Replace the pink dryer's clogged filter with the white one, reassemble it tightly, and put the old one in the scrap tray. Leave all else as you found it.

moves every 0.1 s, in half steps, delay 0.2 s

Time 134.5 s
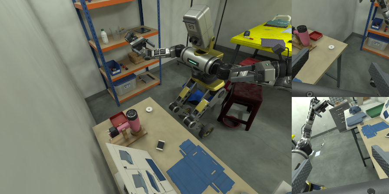C541 R495583469562521424421517441110e491626547 L588581374416535541549518585110e674611388

hold
R500496500 L500496500
R500486500e500486500 L500486500e500486500
R500474500e500474500 L500474500e501472502
R500462500e500464500 L500462500e499464498
R500452500e499454498 L500452500e495460496
R500452500e498454496 L500452500e495460496
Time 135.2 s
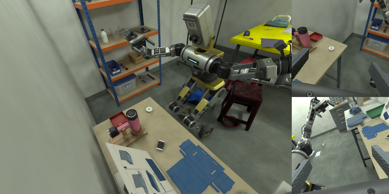C541 R495578469562520424421517441110e491621547 L588576374416535541549518585110e673606387

R500462500e499462498 L500462500e498464496
R500460500e500462500 L500460500e499462498
R500460500e501460502 L500460500e501460502
R500464500e501464502 L500464500e501462502
R500466500e500466500 L500466500e501464502
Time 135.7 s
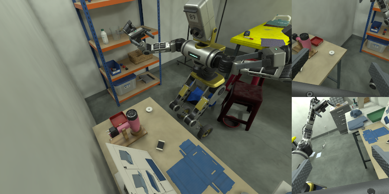C541 R495567469562521424421517441110e491612546 L588565374416535541549518585110e673597387

R500466500e500468500 L500466500e500466500
R500466500e500466500 L500466500e500468500
R500468500e500466500 L500468500e500468500
R500468500e500468500 L500470500e503468501
R500462500e500462500 L500462500e500460500
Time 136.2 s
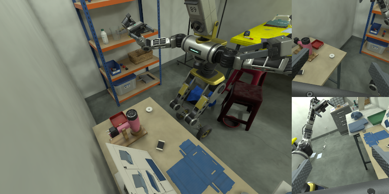C541 R495557469562521424421517441110e491602546 L588555374416535541549518585110e673587387

R500462500e500460500 L500460500e500460500
R500460500e500460500 L500460500e500460500
R500464500e501462502 L500464500e504458503
R500474500e503470505 L500474500e506460508
R500488500 L500486500e505478506
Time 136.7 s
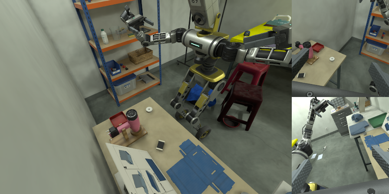C541 R495547469562521424421517441110e491592546 L588545374416535541549518585110e673577387

L500496500
hold
hold
hold
hold
B505500506
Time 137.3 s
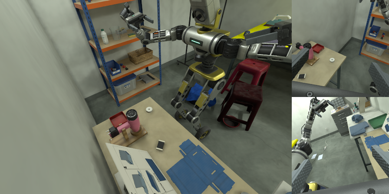C541 R495545469562521424421517441110e491588547 L588543374416535541549518585110e674572388

B516500519
B531501535
B544502550
R497502495 L498502496 B553503561
R500500496 B558503567
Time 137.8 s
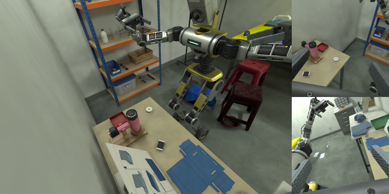C541 R488545453568521430427517434110e477588530 L590543367412535533541519589110e674572389

L502500499 B559504568
B556504565
B548503556
B537501544
B523501528
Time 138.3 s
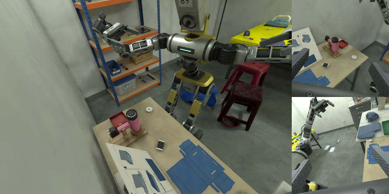C541 R477545411582521447444518419110e451588489 L595543351407535512520518596110e673572391

R500498504 B509500512
R501498506 L501498502
L499498503
R498500501
hold
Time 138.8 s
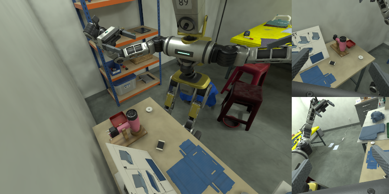C541 R476544399586521453450517415110e443588470 L598543347406535506513519597110e672572392

hold
hold
R498512492508508503500 L490508498503504496500
R497526481521518505500 L478518496506506495500
R493548465538534508500 L455534491511512490500
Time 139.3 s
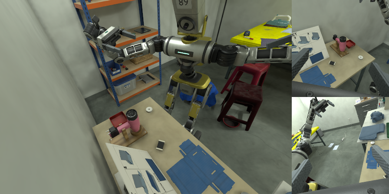C541 R476545399586521453449518416110e443588470 L598543346407535506513518597110e672572392

R492568453554548508500 L434548489516516483500
R486586442565560505500 L416558485518516477500
R482594439568568501500 L408564482519512475500
R482596442568572497500 L406566483519508475500
R486596446566576493497 L404566484516502474500
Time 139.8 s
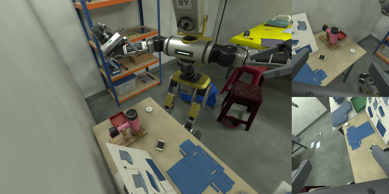C541 R474562387561551439421544458110e442584474 L581555343414546522527503596110e665573378

R490590449562578489500 L405566486513496473500
R490584454556580487493 L407564485510490475496
R492578457554584486500 L405564481508486476500e432516454
R494572462549588486495 L402562476506482477489
R494564467543590487500 L402562476502476477500
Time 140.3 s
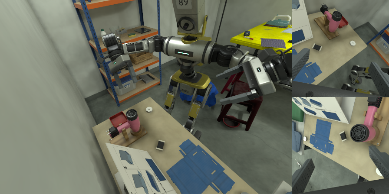C541 R470589372521584450432549555100e445575462 L553574339428564528521482596106e641584353

R493556472538592487494 L403562478498472479491
R494548476534594487500 L405562477494468480500
R495542478530596489496 L407564471492464484489
R497538481527596491500 L406566469488460486500
R499532485524596490500 L407566467486456489491
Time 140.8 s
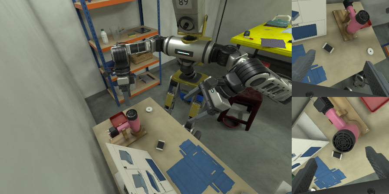C541 R468604364499597475508525597085e453571445 L527591332437577509492482598078e620586345

R498526487520598490500 L411558467481454494500
R501522488517594489500 L419552469480454497500
R503516492513578491500 L441538476484464499500
R503512496510560493503 L465524484487474502500
R502506499506538495500 L487510491492486502500
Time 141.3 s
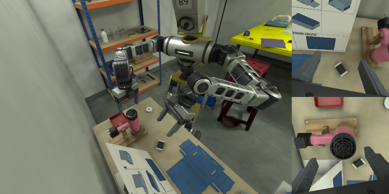C541 R468610361497600495577506564085e462571435 L505605325445580477456496590069e604588343

R502504499503520496494
R499502498501508497500
hold
R500500500
hold
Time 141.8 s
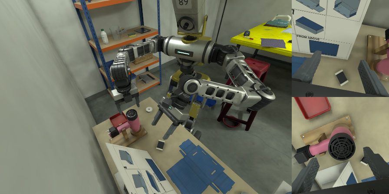C541 R468611361500600500591500542082e465571431 L503607324447579468449500586069e600588343

hold
hold
R501520502500500500503
R505538504500500500496
R504546503
R503542501
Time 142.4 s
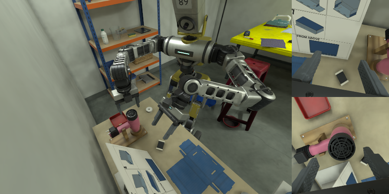C541 R469613361500600500591500542085e465572431 L503607324447579468449500586069e600588343

R501540502
R498534501
R498520501
R500506500500500500503
hold
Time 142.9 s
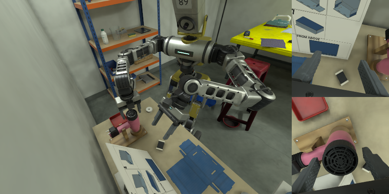C541 R469625361500600500591500542078e463578433 L503607324447579468449500586069e600588343

R500500500500500500460
R500500500500500500460
R500500500500500500466
hold
hold
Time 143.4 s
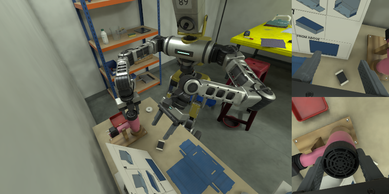C541 R469625361500600500591500542057e463578433 L503607324447579468449500586069e600588343

hold
R500500500500454500500
R500500500500408500500
R502500499500388500500
R502500499500388500500
R502500499500388500500
R502500499500390500500
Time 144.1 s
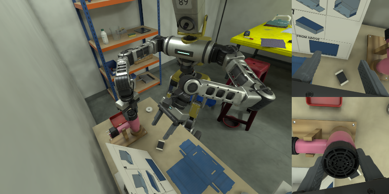C541 R469625361500600500547500588057e463578433 L503607324447579468449500586069e600588343

R500498500500390500500
R500498500500390500500
R500498500500388500500
R500500500500388500500
R500498500500390500500
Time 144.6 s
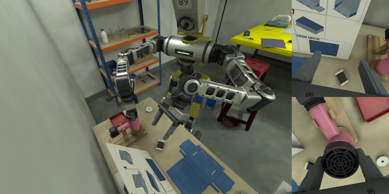C541 R469625361500600500449500586057e463577433 L503607324447579468449500586069e600588343

R500498500500390500500
R500498500500390500500
R500498500500390500500
R500498500498390501500
R500498500498388501500
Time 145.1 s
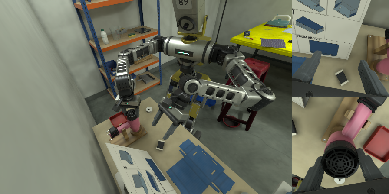C541 R469625361500600500400500500057e463577433 L503607324447579468449500586069e600588343

R500500500500388500500
R502500499500390500500
R502500499500390500500
R502500499500388500500
R501500497500388500500
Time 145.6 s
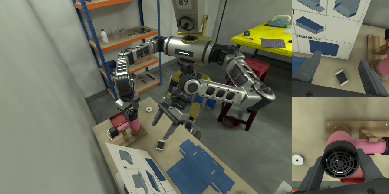C541 R469625361500600500448500414057e463577433 L503607324447579468449500586069e600588343

R499500498500390500500
R499500498499390498500
R500500500497390499500
R500500500498390501500
R500500500500390500500
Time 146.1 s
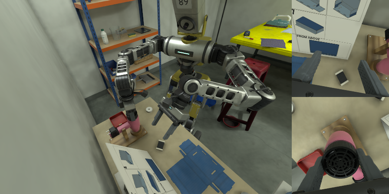C541 R469625361500600501538500407057e463577432 L503607324447579468449500586069e600588343

R500500500500388500500
R500500500500396500500
R500500500500436500500
R500500500500476500514
R500500500500496500510
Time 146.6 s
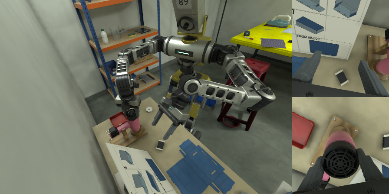C541 R469624361500600500599500483057e463576433 L503607324447579468449500586069e600588343

hold
hold
R500500500500508500500
R500500500500546500500
R500500500500588500500
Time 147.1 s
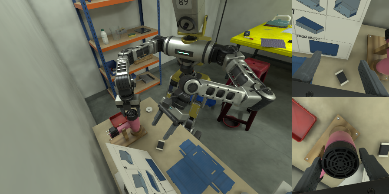C541 R469624361500600500600500493067e463576433 L503607324447579468449500586069e600588343

R500500500500608500500
R500500500500612500500
R500500500500612500500
R500500500500612500500
R500500500500612500500
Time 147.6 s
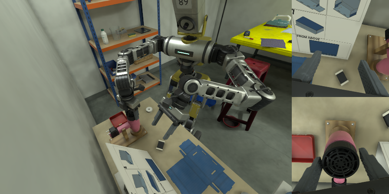C541 R469624361500600500568500427067e463576433 L503607324447579468449500586069e600588343

R500500500500612500500
R500500500500612500500
R500500500500612500500
R500500500500612500500
R500500500500612500500
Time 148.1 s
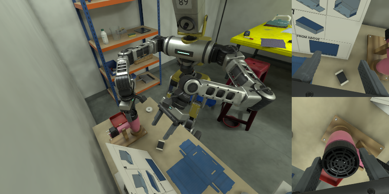C541 R469624361500600500461500408067e463576433 L503607324447579468449500586069e600588343

R501500502500612500500
R501500502500612500500
R500500500498612501500
R499500498498604501500
R499502498500566500500
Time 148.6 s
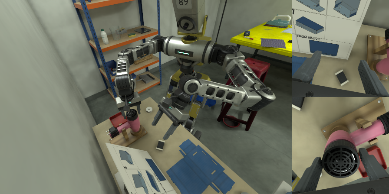C541 R469624361500600500403500477067e463577433 L503607324447579468449500586069e600588343

hold
R502500499500504500500
hold
hold
R498500501500500500466
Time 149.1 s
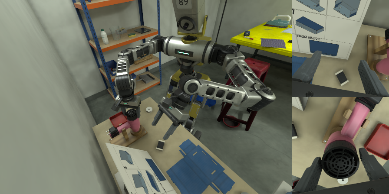C541 R469625361500600500404500527067e463577433 L503607324447579468449500586069e600588343

hold
R500500500
hold
R500500500500492500500
R500500500500452500500
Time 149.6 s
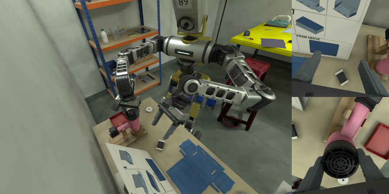C541 R469625361500600500404500527058e463577433 L503607324447579468449500586069e600588343

R501500502500412500500
R500500500500392500500
R500500500500388500500
R500500500501388502500
R500500500501388502500
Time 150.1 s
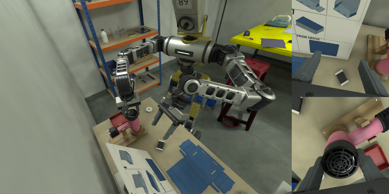C541 R469624361500600499407500464058e463577433 L503607324447579468449500586069e600588343

R500500500501388502500
R500500500501388502500
R500500500501388502500
R500500500500386500500
R500500500500386500500
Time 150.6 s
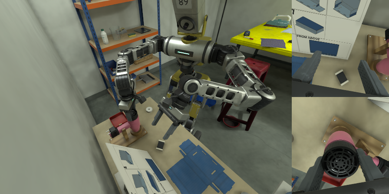C541 R469624361500600500485500401058e463576433 L503607324447579468449500586069e600588343

R500500500500388500500
R500500500499388503500
R500500500498388501500
R500500500500388500500
R500500500500396500500
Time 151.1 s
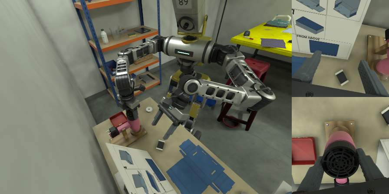C541 R470624361500600500578500438058e463576433 L503607324447579468449500586069e600588343

R500500500498434501500
R500500500498476501515
R500500500500496500509
hold
hold
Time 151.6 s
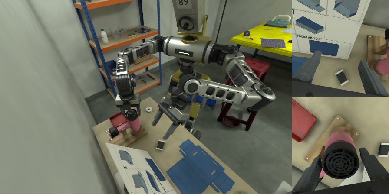C541 R469624361500600500600500493066e463576433 L503607324447579468449500586069e600588343

R499500498498508501500
R499500498498546501500
R500500500500588500500
R500500500500606500500
R500500500500610500500
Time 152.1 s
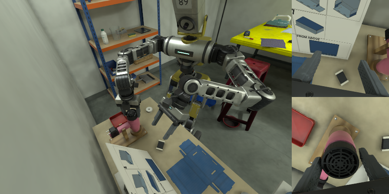C541 R469624361500600499596500470067e463576433 L503607324447579468449500586069e600588343

R500500500500610500500
R500498500500612500500
R500500500500612500500
R500500500499610498500
R500500500499610498500
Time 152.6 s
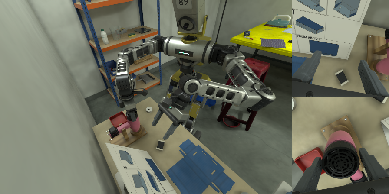C541 R469624361499600500514500401067e463576433 L503607324447579468449500586069e600588343

R500500500500610500500
R501500502500610500500
R500500500500612500500
R498500501500612500500
R500500500500610500500
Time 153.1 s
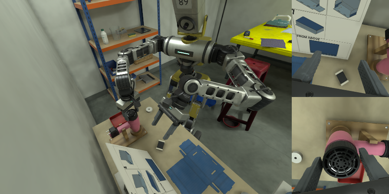C541 R469624361500600500422500437067e463576433 L503607324447579468449500586069e600588343

R500500500500610500500
R499500498500610500500
R500500500500610500500
R500500500500604500500
R500500500500566500500
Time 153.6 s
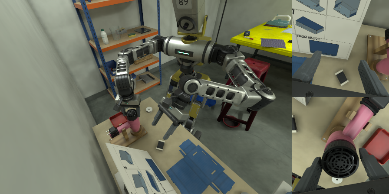C541 R469624361500600500403500525067e463576433 L503607324447579468449500586069e600588343

R500500500500524500500
hold
R500500500
R500500500500500500466
hold
hold
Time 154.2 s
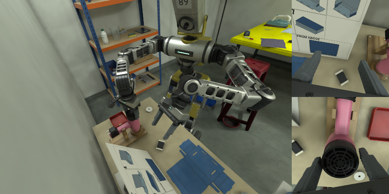C541 R469624361500600500420500560067e463576433 L503607324447579468449500586069e600588343

hold
R500500500500492500500
R500500500500454500500
R500500500500412500500
R500500500500392500500
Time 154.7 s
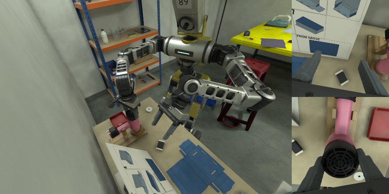C541 R469624361500600500419500559057e463576433 L503607324447579468449500586069e600588343

R500500500500390500500
R500500500500390500500
R500500500500388500500
R500500500500388500500
R500500500500390500500
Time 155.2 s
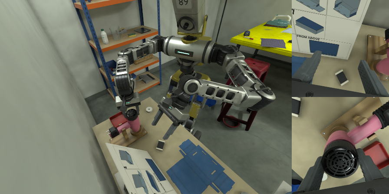C541 R469624361500600500408500461057e463576433 L503607324447579468449500586069e600588343

R500500500500390500500
R500500500500388500500
R500500500500388500500
R500500500500390500500
R502500499500390500500
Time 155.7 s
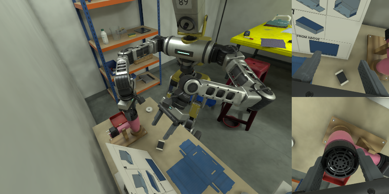C541 R469624361500600500487500401057e463576433 L503607324447579468449500586069e600588343

R502500499500388500500
R500500500500388500500
R500500500500390500500
R501500502500390500500
R501500502498396501500
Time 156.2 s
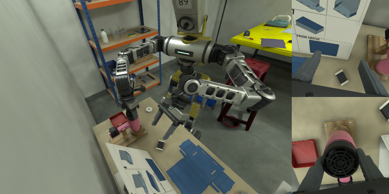C541 R469624361500600500572500430057e463576433 L503607324447579468449500586069e600588343

R500494500500434500500
R500490500
hold
R500496500
hold
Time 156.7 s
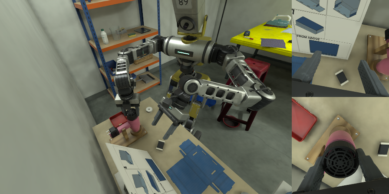C541 R469623361500600500600500493057e463575433 L503607323447579468449500586069e600588343

hold
R500486500
R499470503
R497462511500506500500
R491464522500516500500
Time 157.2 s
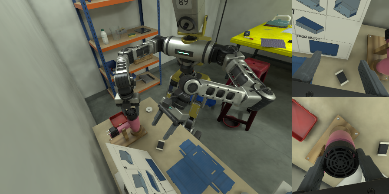C541 R469620361500600500600500493057e463574433 L503607323447579468449500586069e600588343

R481482550500536500500
R473504574500554500500 L498502501
R474524581500566500500 L488502513500502500500
R481538577502572499500 L477504525500504500500
R485548568502574499500 L459506543500510500500
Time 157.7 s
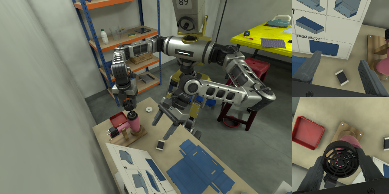C541 R466615371499600499595500468057e455572442 L503608324447579468449500586069e600588343

R488552560501574497500 L443508560500518500500
R493560553499574498500 L433510575498524501500
R500566547500574500500 L428512584499526503500
R506570542502574499500 L426514585499528503500
R508572538500572500500 L427518582499528503500
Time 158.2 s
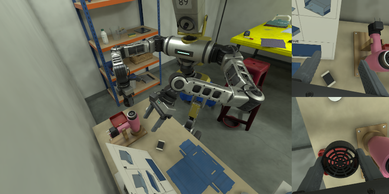C541 R462628389500600500554500416057e445579459 L490609337443578475460500592069e590590345

R512576532500568500500 L434516574499524503500
R515576526500560500500 L447510563501518502500
R514558518500544500500 L462506544501512502500
R510538511500526500500 L478504527
R505522506500514500500 L490502512
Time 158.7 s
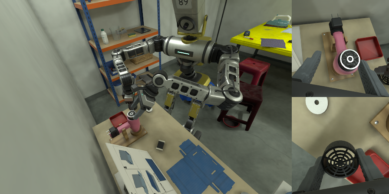C541 R464648399500600500492500400057e443589467 L472613357437577488482500598069e574592349

R503514505500508500500
hold
R500502500500502500500
hold
hold
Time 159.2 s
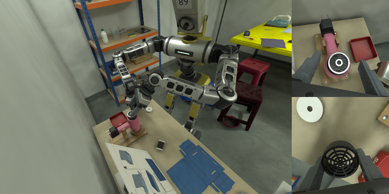C541 R466654401500600500478500402057e443592469 L469614361437577490484500599069e571592351

R498514501 L495514503500502500503
R496530502 L490528503500502500495
R496536502 L490532503
R498530501 L494530501500500500492
R500522500 L498528501
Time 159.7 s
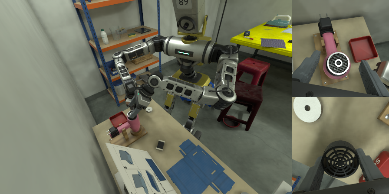C541 R465659401500600500477500403057e444594469 L468617361437577491485500599063e571594351

R500516500 L500524500
R500508500 L502514499
hold
R500502500 L500500500
R500502500500500500514 L500500500500500500475
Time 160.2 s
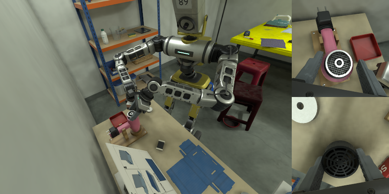C541 R465663401500600500478500403057e444595469 L468623362437577490485500599062e571597352

hold
hold
hold
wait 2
R500484500 L500484500500500500504
R502466499498502501500 L501470502
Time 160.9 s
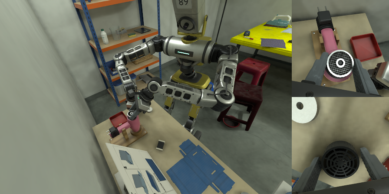C541 R465663401500600500478500403071e444596469 L468623361437577490485500599044e571597352

R509454500492512497500 L504458503
R519454502486526494500 L512460505
R530464502478542489500 L543476509500498500500
R544478502471554483503 L576502513
R548488502469560480500 L586540514500496500500e576522477
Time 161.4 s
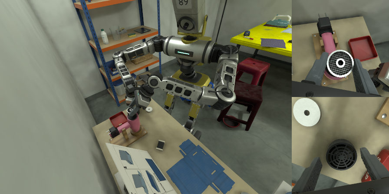C541 R467655401502600494468495405071e443593472 L469616362437577491485500599044e571593351

R545492504469560475495 L578574516500494500500
R543496505471558470500 L562596516
R545496504472556467500 L546604515500496500500
R546500506474552466500 L531606513500496500500
R543500509478544466500 L521598510500496500500
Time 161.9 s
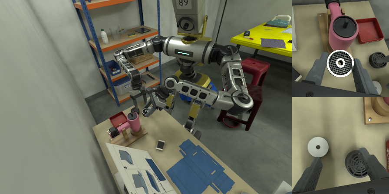C541 R480651402511591461419486443069e443598489 L489631366437576488481500598044e591604347

R534502510484532472500 L513574504
R523504506489520483503 L508548503
R513504503 L504530500
R505502502499502498496 L502518499502498499500
L500508500
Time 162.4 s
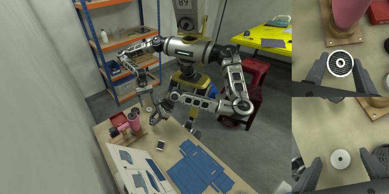C541 R489651404516581443404499471072e444601497 L494650368437576486479500598044e596612350

L498502501500500500500
hold
hold
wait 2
R500514496500500500503 L500514500
R500528491500500500496 L500528500
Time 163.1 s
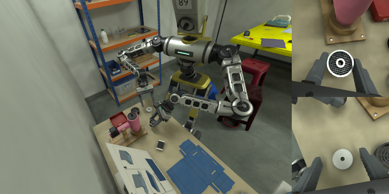C541 R490651404516580443404500472068e445602498 L494653368437577486478500598044e596613351

R502534490 L500534500
R501532493500500500497e502508490 L502530499
R503528496 L501522502
R501522497 L502516499
R500514500 L500510500
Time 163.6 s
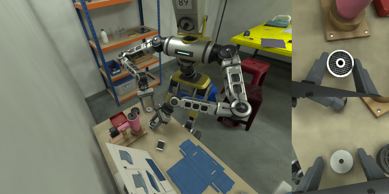C541 R490658402516581443404500472062e445605496 L494659368437577486478500598044e597616352

hold
L500500500
R500500500500500500475 L500500500500500500514
hold
hold
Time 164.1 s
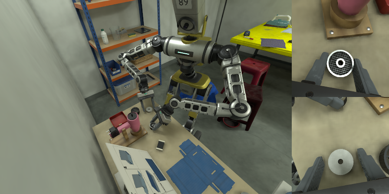C541 R490661402516581443404500472060e446606495 L494661368437577486478500598049e597617353

L500500500
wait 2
R500480500 L500494500
R496458497 L500490500e497488495
R491434487500502500500 L499486498
R484418472500504500500 L499488498
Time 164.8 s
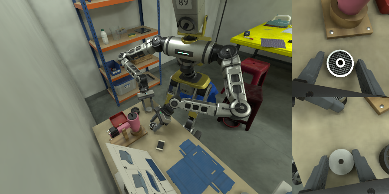C541 R490659402516580443404500472043e445605495 L494661368437577486478500598058e597617353

R476408458502506499500 L500494500
R470404446502506499500
R465408437500506500500
R462414430498508501500
R456422423498508501500e497464437
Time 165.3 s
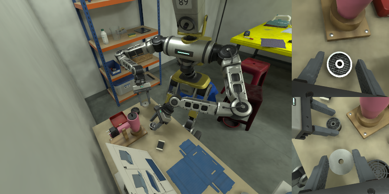C541 R485637393514581443403500476043e443598488 L494659368437577486478500598058e597615352

R456428419500506500500e501464432
R456438414500506500500
R462452412500506500500
R474474423498506501500
R486494442
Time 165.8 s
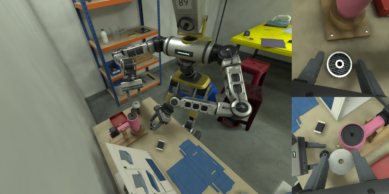C541 R473616370511581442402501482043e444588466 L494659368437577486478500598058e596615352

R492510471
R495516491
R497514499
R500506500
hold
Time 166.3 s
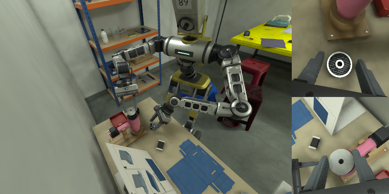C541 R470615360509580441401500484043e446588459 L494659368437577486478500598058e596615352

hold
hold
R500502500 L500500500500500500479
R498504501
R497508499
R499512498
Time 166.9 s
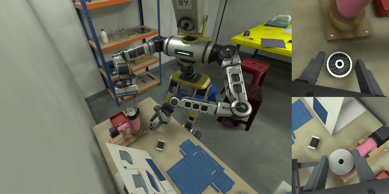C541 R470616360509580441401500484043e446589460 L494659368437577486478500598044e597615352

R502510499
hold
hold
hold
R498510501
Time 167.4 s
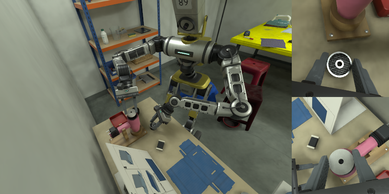C541 R470618360509580441401500484043e446590460 L494659368437577486478500598044e597615352

R498520501
R500524500
R500520500
hold
R500504500500500500515
hold
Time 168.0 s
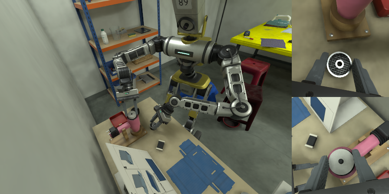C541 R469622360509580441401500484043e446592460 L494659368437577486478500598044e597615352

hold
hold
R500496500 L500496500
R499480507504498503500 L500478500
R498468519505492506504 L500456500500502500500
R495480556514476518500 L497426495500506500500
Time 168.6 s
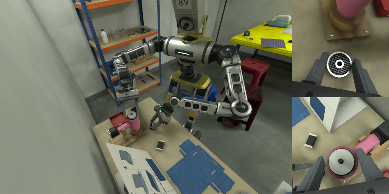C541 R469622360509581442401500484058e446591460 L494658368437577486478500598044e596615351

R489504593523458528512 L492406488500510500500
R489526602528448533500 L484394481500514500500
R490544595532442533508 L475394472499514498500
R492556585535438529500 L462400465500514500500e469440487
R492566576535436525503 L447408466500516500500e456444493
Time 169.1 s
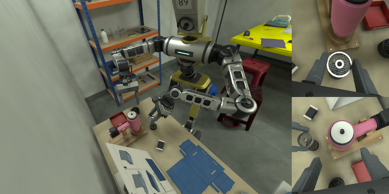C541 R467622379506591459413485452080e443586469 L491635365436576491486500599044e593602347

R496576567535436520500 L426426477500516500500e433456505
R498582557535440516500 L410448490500512500500e414466517
R498576544528452511500 L419476508498508501500
R500562531521466505500 L440498519498506501500
R500540518513480503500 L470512515
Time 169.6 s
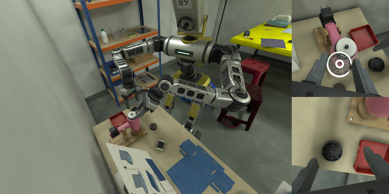C541 R466639396502599489453491412083e443588470 L476616359436577499498500600044e579592347

R500522509505490502500 L491516505
R500510504502496499500 L500512500501500502500
hold
hold
hold
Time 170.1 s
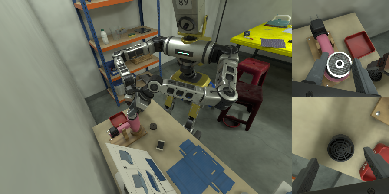C541 R466649401500600500470500405083e443591469 L467617362436577501501500600044e572592350

R497520499498500501495 L502502499
R496542497498500501492
R497548499 L502508499
R499542498500500500497 L502512499
R499538498 L502510499
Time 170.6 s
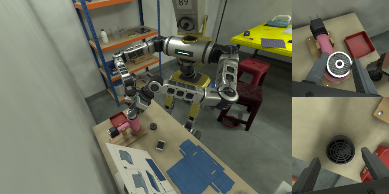C541 R465654401500600500470500405075e444593470 L468618362435576501501500600044e573592350

R498532501
R498520501
hold
hold
R502498499500500500461
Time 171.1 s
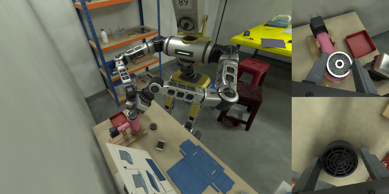C541 R465663401500600500470500405072e444597469 L468619361435576501501500600044e573593350

hold
hold
R500500500
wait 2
L500504500
L500508500
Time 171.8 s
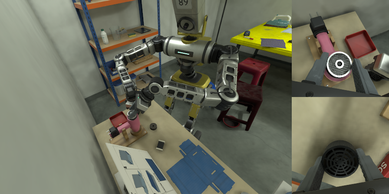C541 R465663400500600500470500405057e444597469 L468619361435576501501500600044e573593350

hold
L499502498500500500515
hold
L500500500
hold
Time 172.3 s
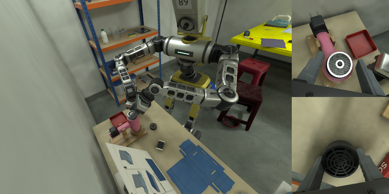C541 R465663400500600500470500405057e444597469 L468621361435576501501500600059e573594350

R500496500 L503498501
R500478500500496500500 L507484501500498500500
R500454500500488500500 L519474502500494500506
R499424498500470500500 L555494506499484498500
R497400495500450500500 L586528510501474497500
R498388487503434501500 L592560514501466497500
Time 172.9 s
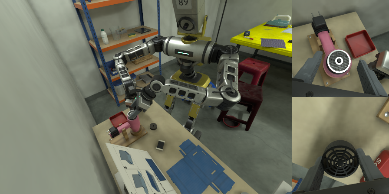C541 R465656401500600500477500403057e444595469 L471617362436576498498500600065e574592349

R495388478503424501500 L582582516501460497503
R496400462500422500500 L565598518501460497500
R498412447500422500500 L548602520501464497500
R502428429500420500500 L531588518501472497500
R506440416500422500500 L516568514501480497500
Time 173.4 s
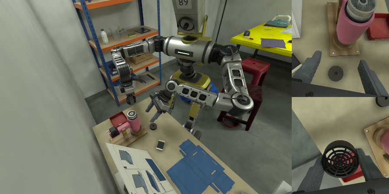C541 R464625392500600500547500412057e445581461 L493639366442578476462500593068e590605348

R514454403500424500500 L507544510
R518466399498430501500 L503524505500496500500
R520480411498444501500 L503510501
R514490430499462503500 L500504500
R509496455498478501500
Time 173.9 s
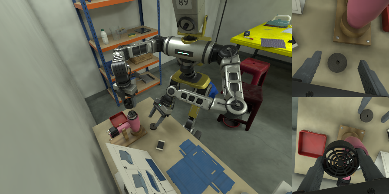C541 R468614368501600501591499459057e458573438 L496650369445578471453500588068e590612351

R503498476498490501500 L500500500
R500500491498496501500
hold
hold
hold
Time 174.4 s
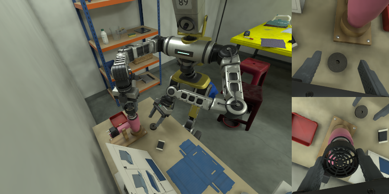C541 R469613362500600500595500469057e464572432 L496650369445578471454500589068e590612351

hold
R501512497 L497510499
R501524497 L495520496500498500503
R499534498 L493530495
R499534498 L493532495500500500492
R499530498 L494528496
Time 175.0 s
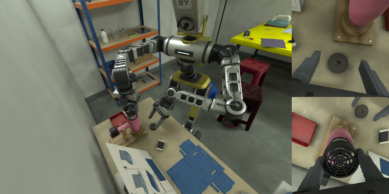C541 R469617361500600500595500469057e464574432 L495654368445578471453500588071e589613352

R499526498 L496522497
R498522501 L497518499
R498516501 L500516500
R500508500 L500510500
R500504500 L500504500500500500503
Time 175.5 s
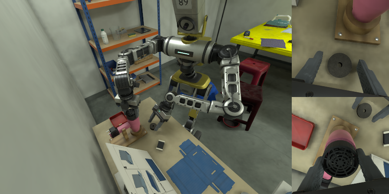C541 R469624361500600500595500469057e463577432 L494660367445578471453500588063e589615353

hold
L500500500500500500472
hold
hold
hold
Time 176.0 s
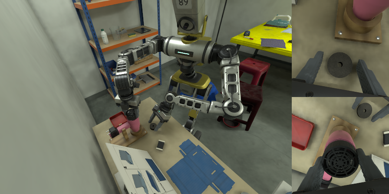C541 R469624361500600500595500469057e463577432 L494661367445578471453500588043e590616353

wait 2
R500504500500544500500
R500504500500588500500
R500504500500606500500
R500504500500608500500
R500504500500610500500
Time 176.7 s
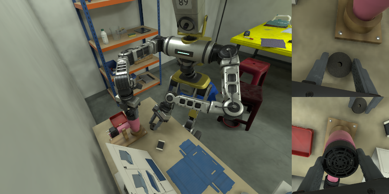C541 R469624361500600500581500441057e463578432 L494661367445578471453500588043e590616353

R500504500500608500500
R500504500500608500500
R500504500500608500500
R500504500500608500500
R500504500500608500500
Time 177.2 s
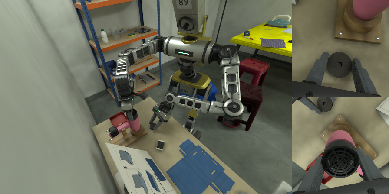C541 R469624361500600500494500400057e463578433 L494661367445578471453500588043e590616353

R500504500500608500500
R500504500500608500500
R500504500500610500500
R499504498500610500500
R499504498500608500500
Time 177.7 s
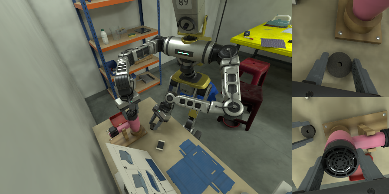C541 R469624361500600500413500450057e463578433 L494661367445578471453500588043e590616353

R499504498500608500500
R499504498500608500500
R499504498500608500500
R499504498500608500500
R497504499498608501500
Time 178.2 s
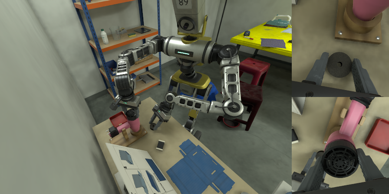C541 R469624361500600500411500546057e463579432 L494661367445578471453500588043e590616353

R497504499498608501500
R497504499500610500500
R499504498500610500500
R499504498500608500500
R499502498500608500500
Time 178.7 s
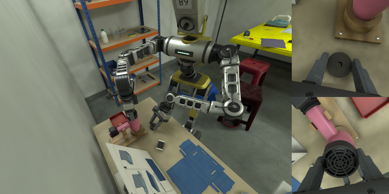C541 R469624361500600500501500600057e463579432 L494661367445578471453500588043e590616353

R497502499500608500500
R500502500500608500500
R500504500500600500500
R500502500500562500500
R500502500500524500514
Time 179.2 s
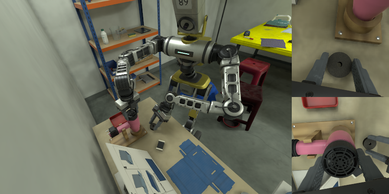C541 R469624361500600500585500553057e463580432 L494661367445578471453500588043e590616353

R500502500500504500510
R500502500
hold
R500500500500492500500
R500500500500454500500
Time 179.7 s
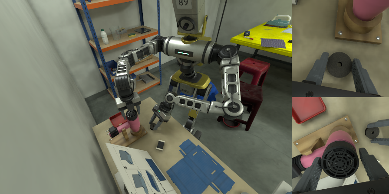C541 R469625361500600500593500536067e463580432 L494661367445578471453500588043e590616353

R500498500500412500500
R500498500500392500500
R500500500500388500500
R500502500500388500500
R500500500498388501500
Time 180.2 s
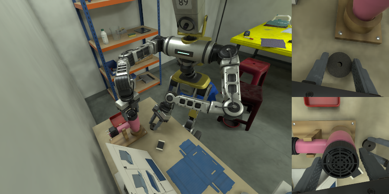C541 R469624361500600500561500579067e463579432 L494661367445578471453500588043e590616353

R500500500498388501500
R498500501500388500500
R500500500500388500500
R500500500500388500500
R500500500500388500500
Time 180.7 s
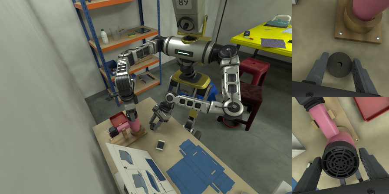C541 R469625361500600500462500592067e463579433 L494661367445578471453500588043e590616353

R500500500500388500500
R500500500500388500500
R500500500500388500500
R500500500500388500500
R500500500500396500500
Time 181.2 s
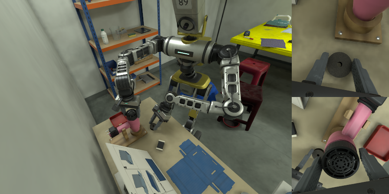C541 R469625361500600500401500513067e463578433 L494661367445578471453500588043e590616353

R500500500500434500500
R500500500500476500500
R500500500500496500500
hold
R500500500500500500466
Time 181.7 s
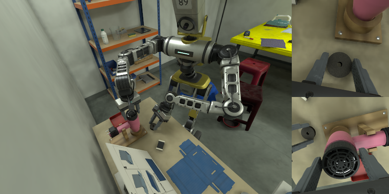C541 R469625361500600500417500445067e463578433 L494661367445578471453500588043e590616353

hold
hold
hold
R500500500500508500500
R498500501500548500500
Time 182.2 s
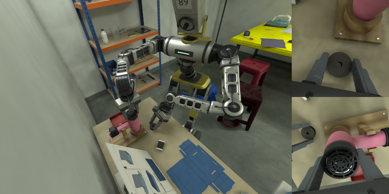C541 R469625361500600500417500445058e463578433 L494661367445578471453500588043e590616353

R498500501500588500500
R498500501500608500500
R500500500500612500500
R500500500500612500500
R500500500500612500500
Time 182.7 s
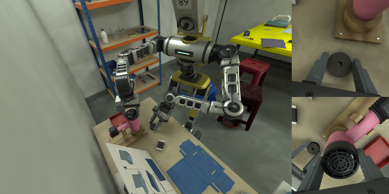C541 R469625361500600500401500517058e463578433 L494661367445578471453500588043e590616353

R500500500500612500500
R500500500500612500500
R500500500500612500500
R500500500500612500500
R500500500500612500500
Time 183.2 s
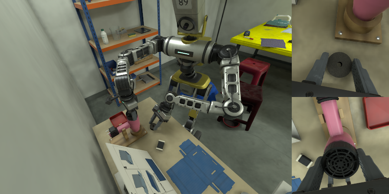C541 R469625361500600500465500594058e463578433 L494661367445578471453500588043e590616353

R502500499500612500500
R501500497500614500500
R499500498500614500500
R500500500500612500500
R500500500500604500500
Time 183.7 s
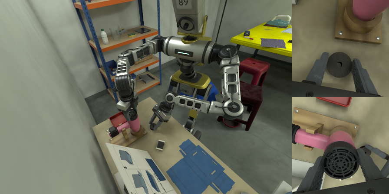C541 R469625361500600500556500583058e463579432 L494661367445578471453500588043e590616353

R500500500500566500500
R500498500500524500514
R500498500500504500509
hold
hold
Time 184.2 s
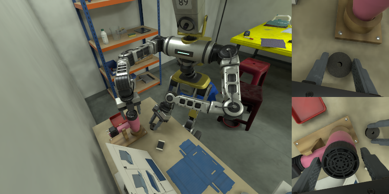C541 R469625361500600500593500536067e463579432 L494661367445578471453500588043e590616353

R500502500500492500500
R500502500500456500500
R500502500500416500500
R500500500500398500500
R498500501500396500500
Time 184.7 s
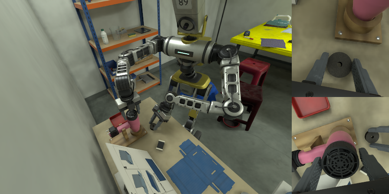C541 R469625361500600500583500556067e463579432 L494661367445578471453500588043e590616353

R500498500500394500500
R500498500500394500500
R500498500500394500500
R500500500500394500500
R500500500499394498500
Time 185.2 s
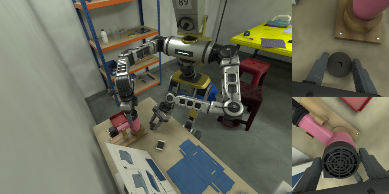C541 R469625361500600500490500599067e463578432 L494661367445578471453500588043e590616353

R500500500499396498500
R499500498500396500500
R499500498500394500500
R500500500500394500500
R498500501498394501500
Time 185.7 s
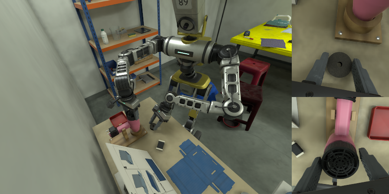C541 R469625361500600500411500546067e463578432 L494661367445578471453500588043e590616353

R500500500498394501500
R500500500500394500500
R502500499500394500500
R500500500500396500500
R500500500500396500500
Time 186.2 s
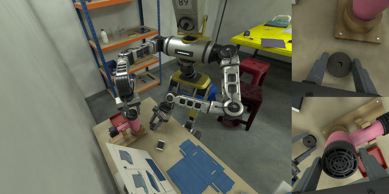C541 R469625361500600500413500451067e463577433 L494661367445578471453500588043e590616353

R500500500500402500500
R500500500500438500500
R500500500500478500500
hold
hold
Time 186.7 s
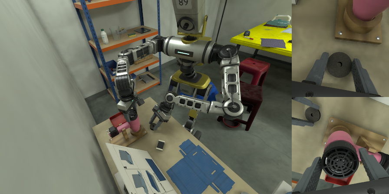C541 R469625361500600500461500408067e463577433 L494661367445578471453500588043e590616353

R500500500500500500466
hold
hold
hold
R500500500500524500500
R500500500500564500500
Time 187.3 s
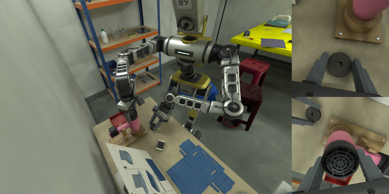C541 R469625361500600500461500408058e463577433 L494661367445578471453500588043e590616353

R500500500500594500500
R499500498500602500500
R499500498500604500500
R500500500500604500500
R500500500500604500500
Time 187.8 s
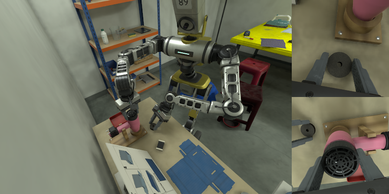C541 R469625361500600500411500454058e463577432 L494661367445578471453500588043e590616353

R500500500498604501500
R500500500498604501500
R500500500500604500500
R499502498500604500500
R499502498498604501500
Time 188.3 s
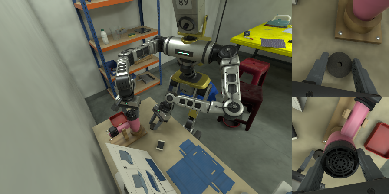C541 R469625361500600500412500547058e463578432 L494661367445578471453500588043e590616353

R497502499498604501500
R497502499498604501500
R497500499498604501500e498510501
R497500499498604501500 Le498494496
R499500498498602501500
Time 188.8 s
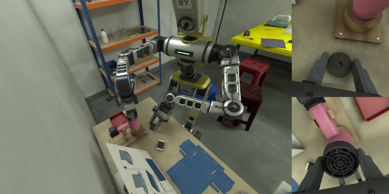C541 R469625361500600500489500599058e463579432 L494661367445578471453500588043e590616353

R499500498498596501500
R499500498501582502500
R499500498501568502500
R498500501498554501500
R498500501498538501500
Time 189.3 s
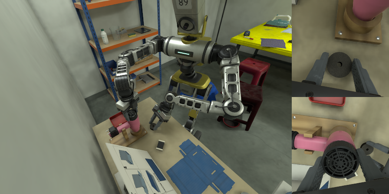C541 R469625361501600501563499578058e464579432 L494661367445578471453500588043e589615353

R497500499498522501500
hold
R498500501501506502500
hold
hold
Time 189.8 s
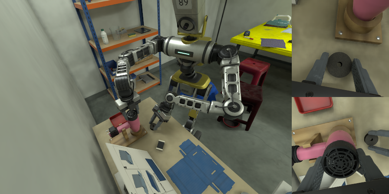C541 R469625361501600500582499557058e463579432 L494661367445578471453500588043e589615353

R498500501498504501519
hold
R498500501
hold
hold
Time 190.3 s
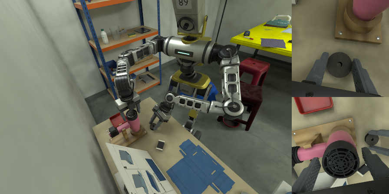C541 R469625361500600500583500556077e463579433 L494661367445578471453500588043e589615353

hold
R500492500 L500492500
R502478499 L500476500
R501452497494496501500 L486466512
R496422497481488503500 L463464533500502500500
R491402496467478506500 L438468550500504500500
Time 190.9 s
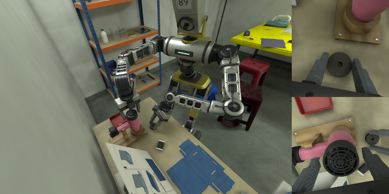C541 R469623361500600500583500555077e463578432 L494658367445578471453500588043e589614352

R488394490455468509500 L419476557500504500500
R483414489458470510500 L408484558500504500500
R475452495471480508500 L400488551500504500500e405484546
R477482498485490505500 L397488539500504500500
L394488525501506502500
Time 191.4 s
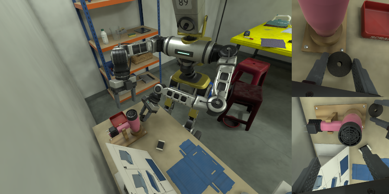C541 R467599359497595470570524568077e455570443 L477651380445579472456500590043e570613359

L397490510
L404490493499504503500
L421492486
L444492483
R500500500 L466494486500502500500
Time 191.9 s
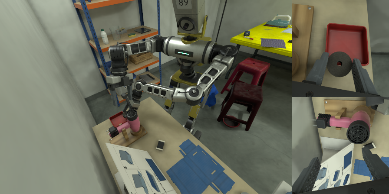C541 R464597359496593463566530569077e453571446 L447648385444579475459500591043e545605377

L481496489
L490498494
hold
hold
hold
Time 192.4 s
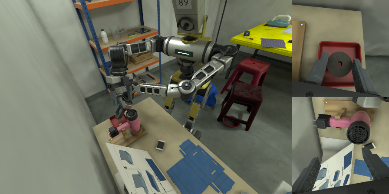C541 R464597359496593463566530569077e453571446 L440647382443579475460500592043e542603381

L488518499
L480536501
L483546502
L493546499
L498538501
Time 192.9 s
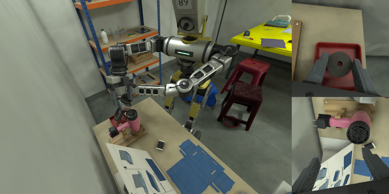C541 R464597359496593463566530569077e453571446 L437652382444579475460500592043e540604384

L500526500
L501512502
hold
hold
hold
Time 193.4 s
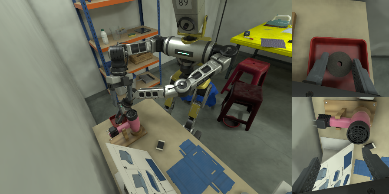C541 R464597359496593463566530569077e453571446 L437660382443579475460500592043e539606388

L500500500500500500514
L500500500500500500512
hold
L498500501
L498496501
L500476500
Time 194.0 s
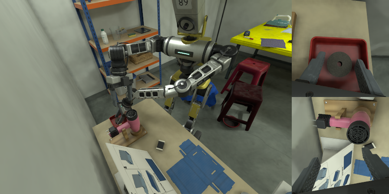C541 R464597359496593463566530569077e453571446 L437660382443579475460500592055e539606388

L501454497
L504430500
L513414507
L532412515
L549422522
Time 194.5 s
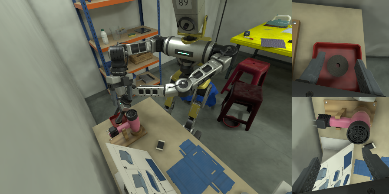C541 R464597359496593463566530569077e453571446 L437648383443579475460500592055e540601383

L548444520500500500500
L536464518
L521484510
hold
hold
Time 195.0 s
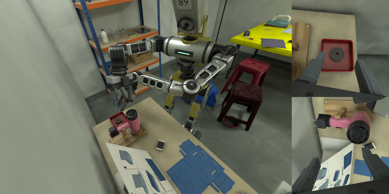C541 R464597359496593463566530569077e453571446 L448632388443578475460500592055e545598373

hold
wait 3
L499502503
hold
hold
hold
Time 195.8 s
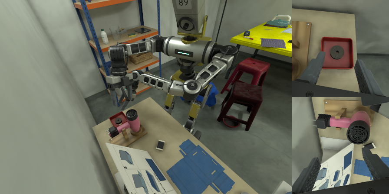C541 R464597359496593463566530569077e453571446 L448632388443578475460500592055e545598373

hold
hold
hold
hold
hold
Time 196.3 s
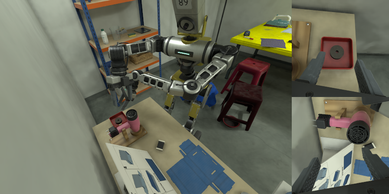C541 R464597359496593463566530569077e453571446 L448632388443578475460500592055e545598373

hold
hold
hold
hold
hold
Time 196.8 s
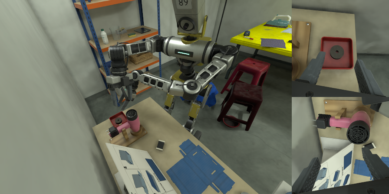C541 R464597359496593463566530569077e453571446 L448632388443578475460500592055e545598373

done
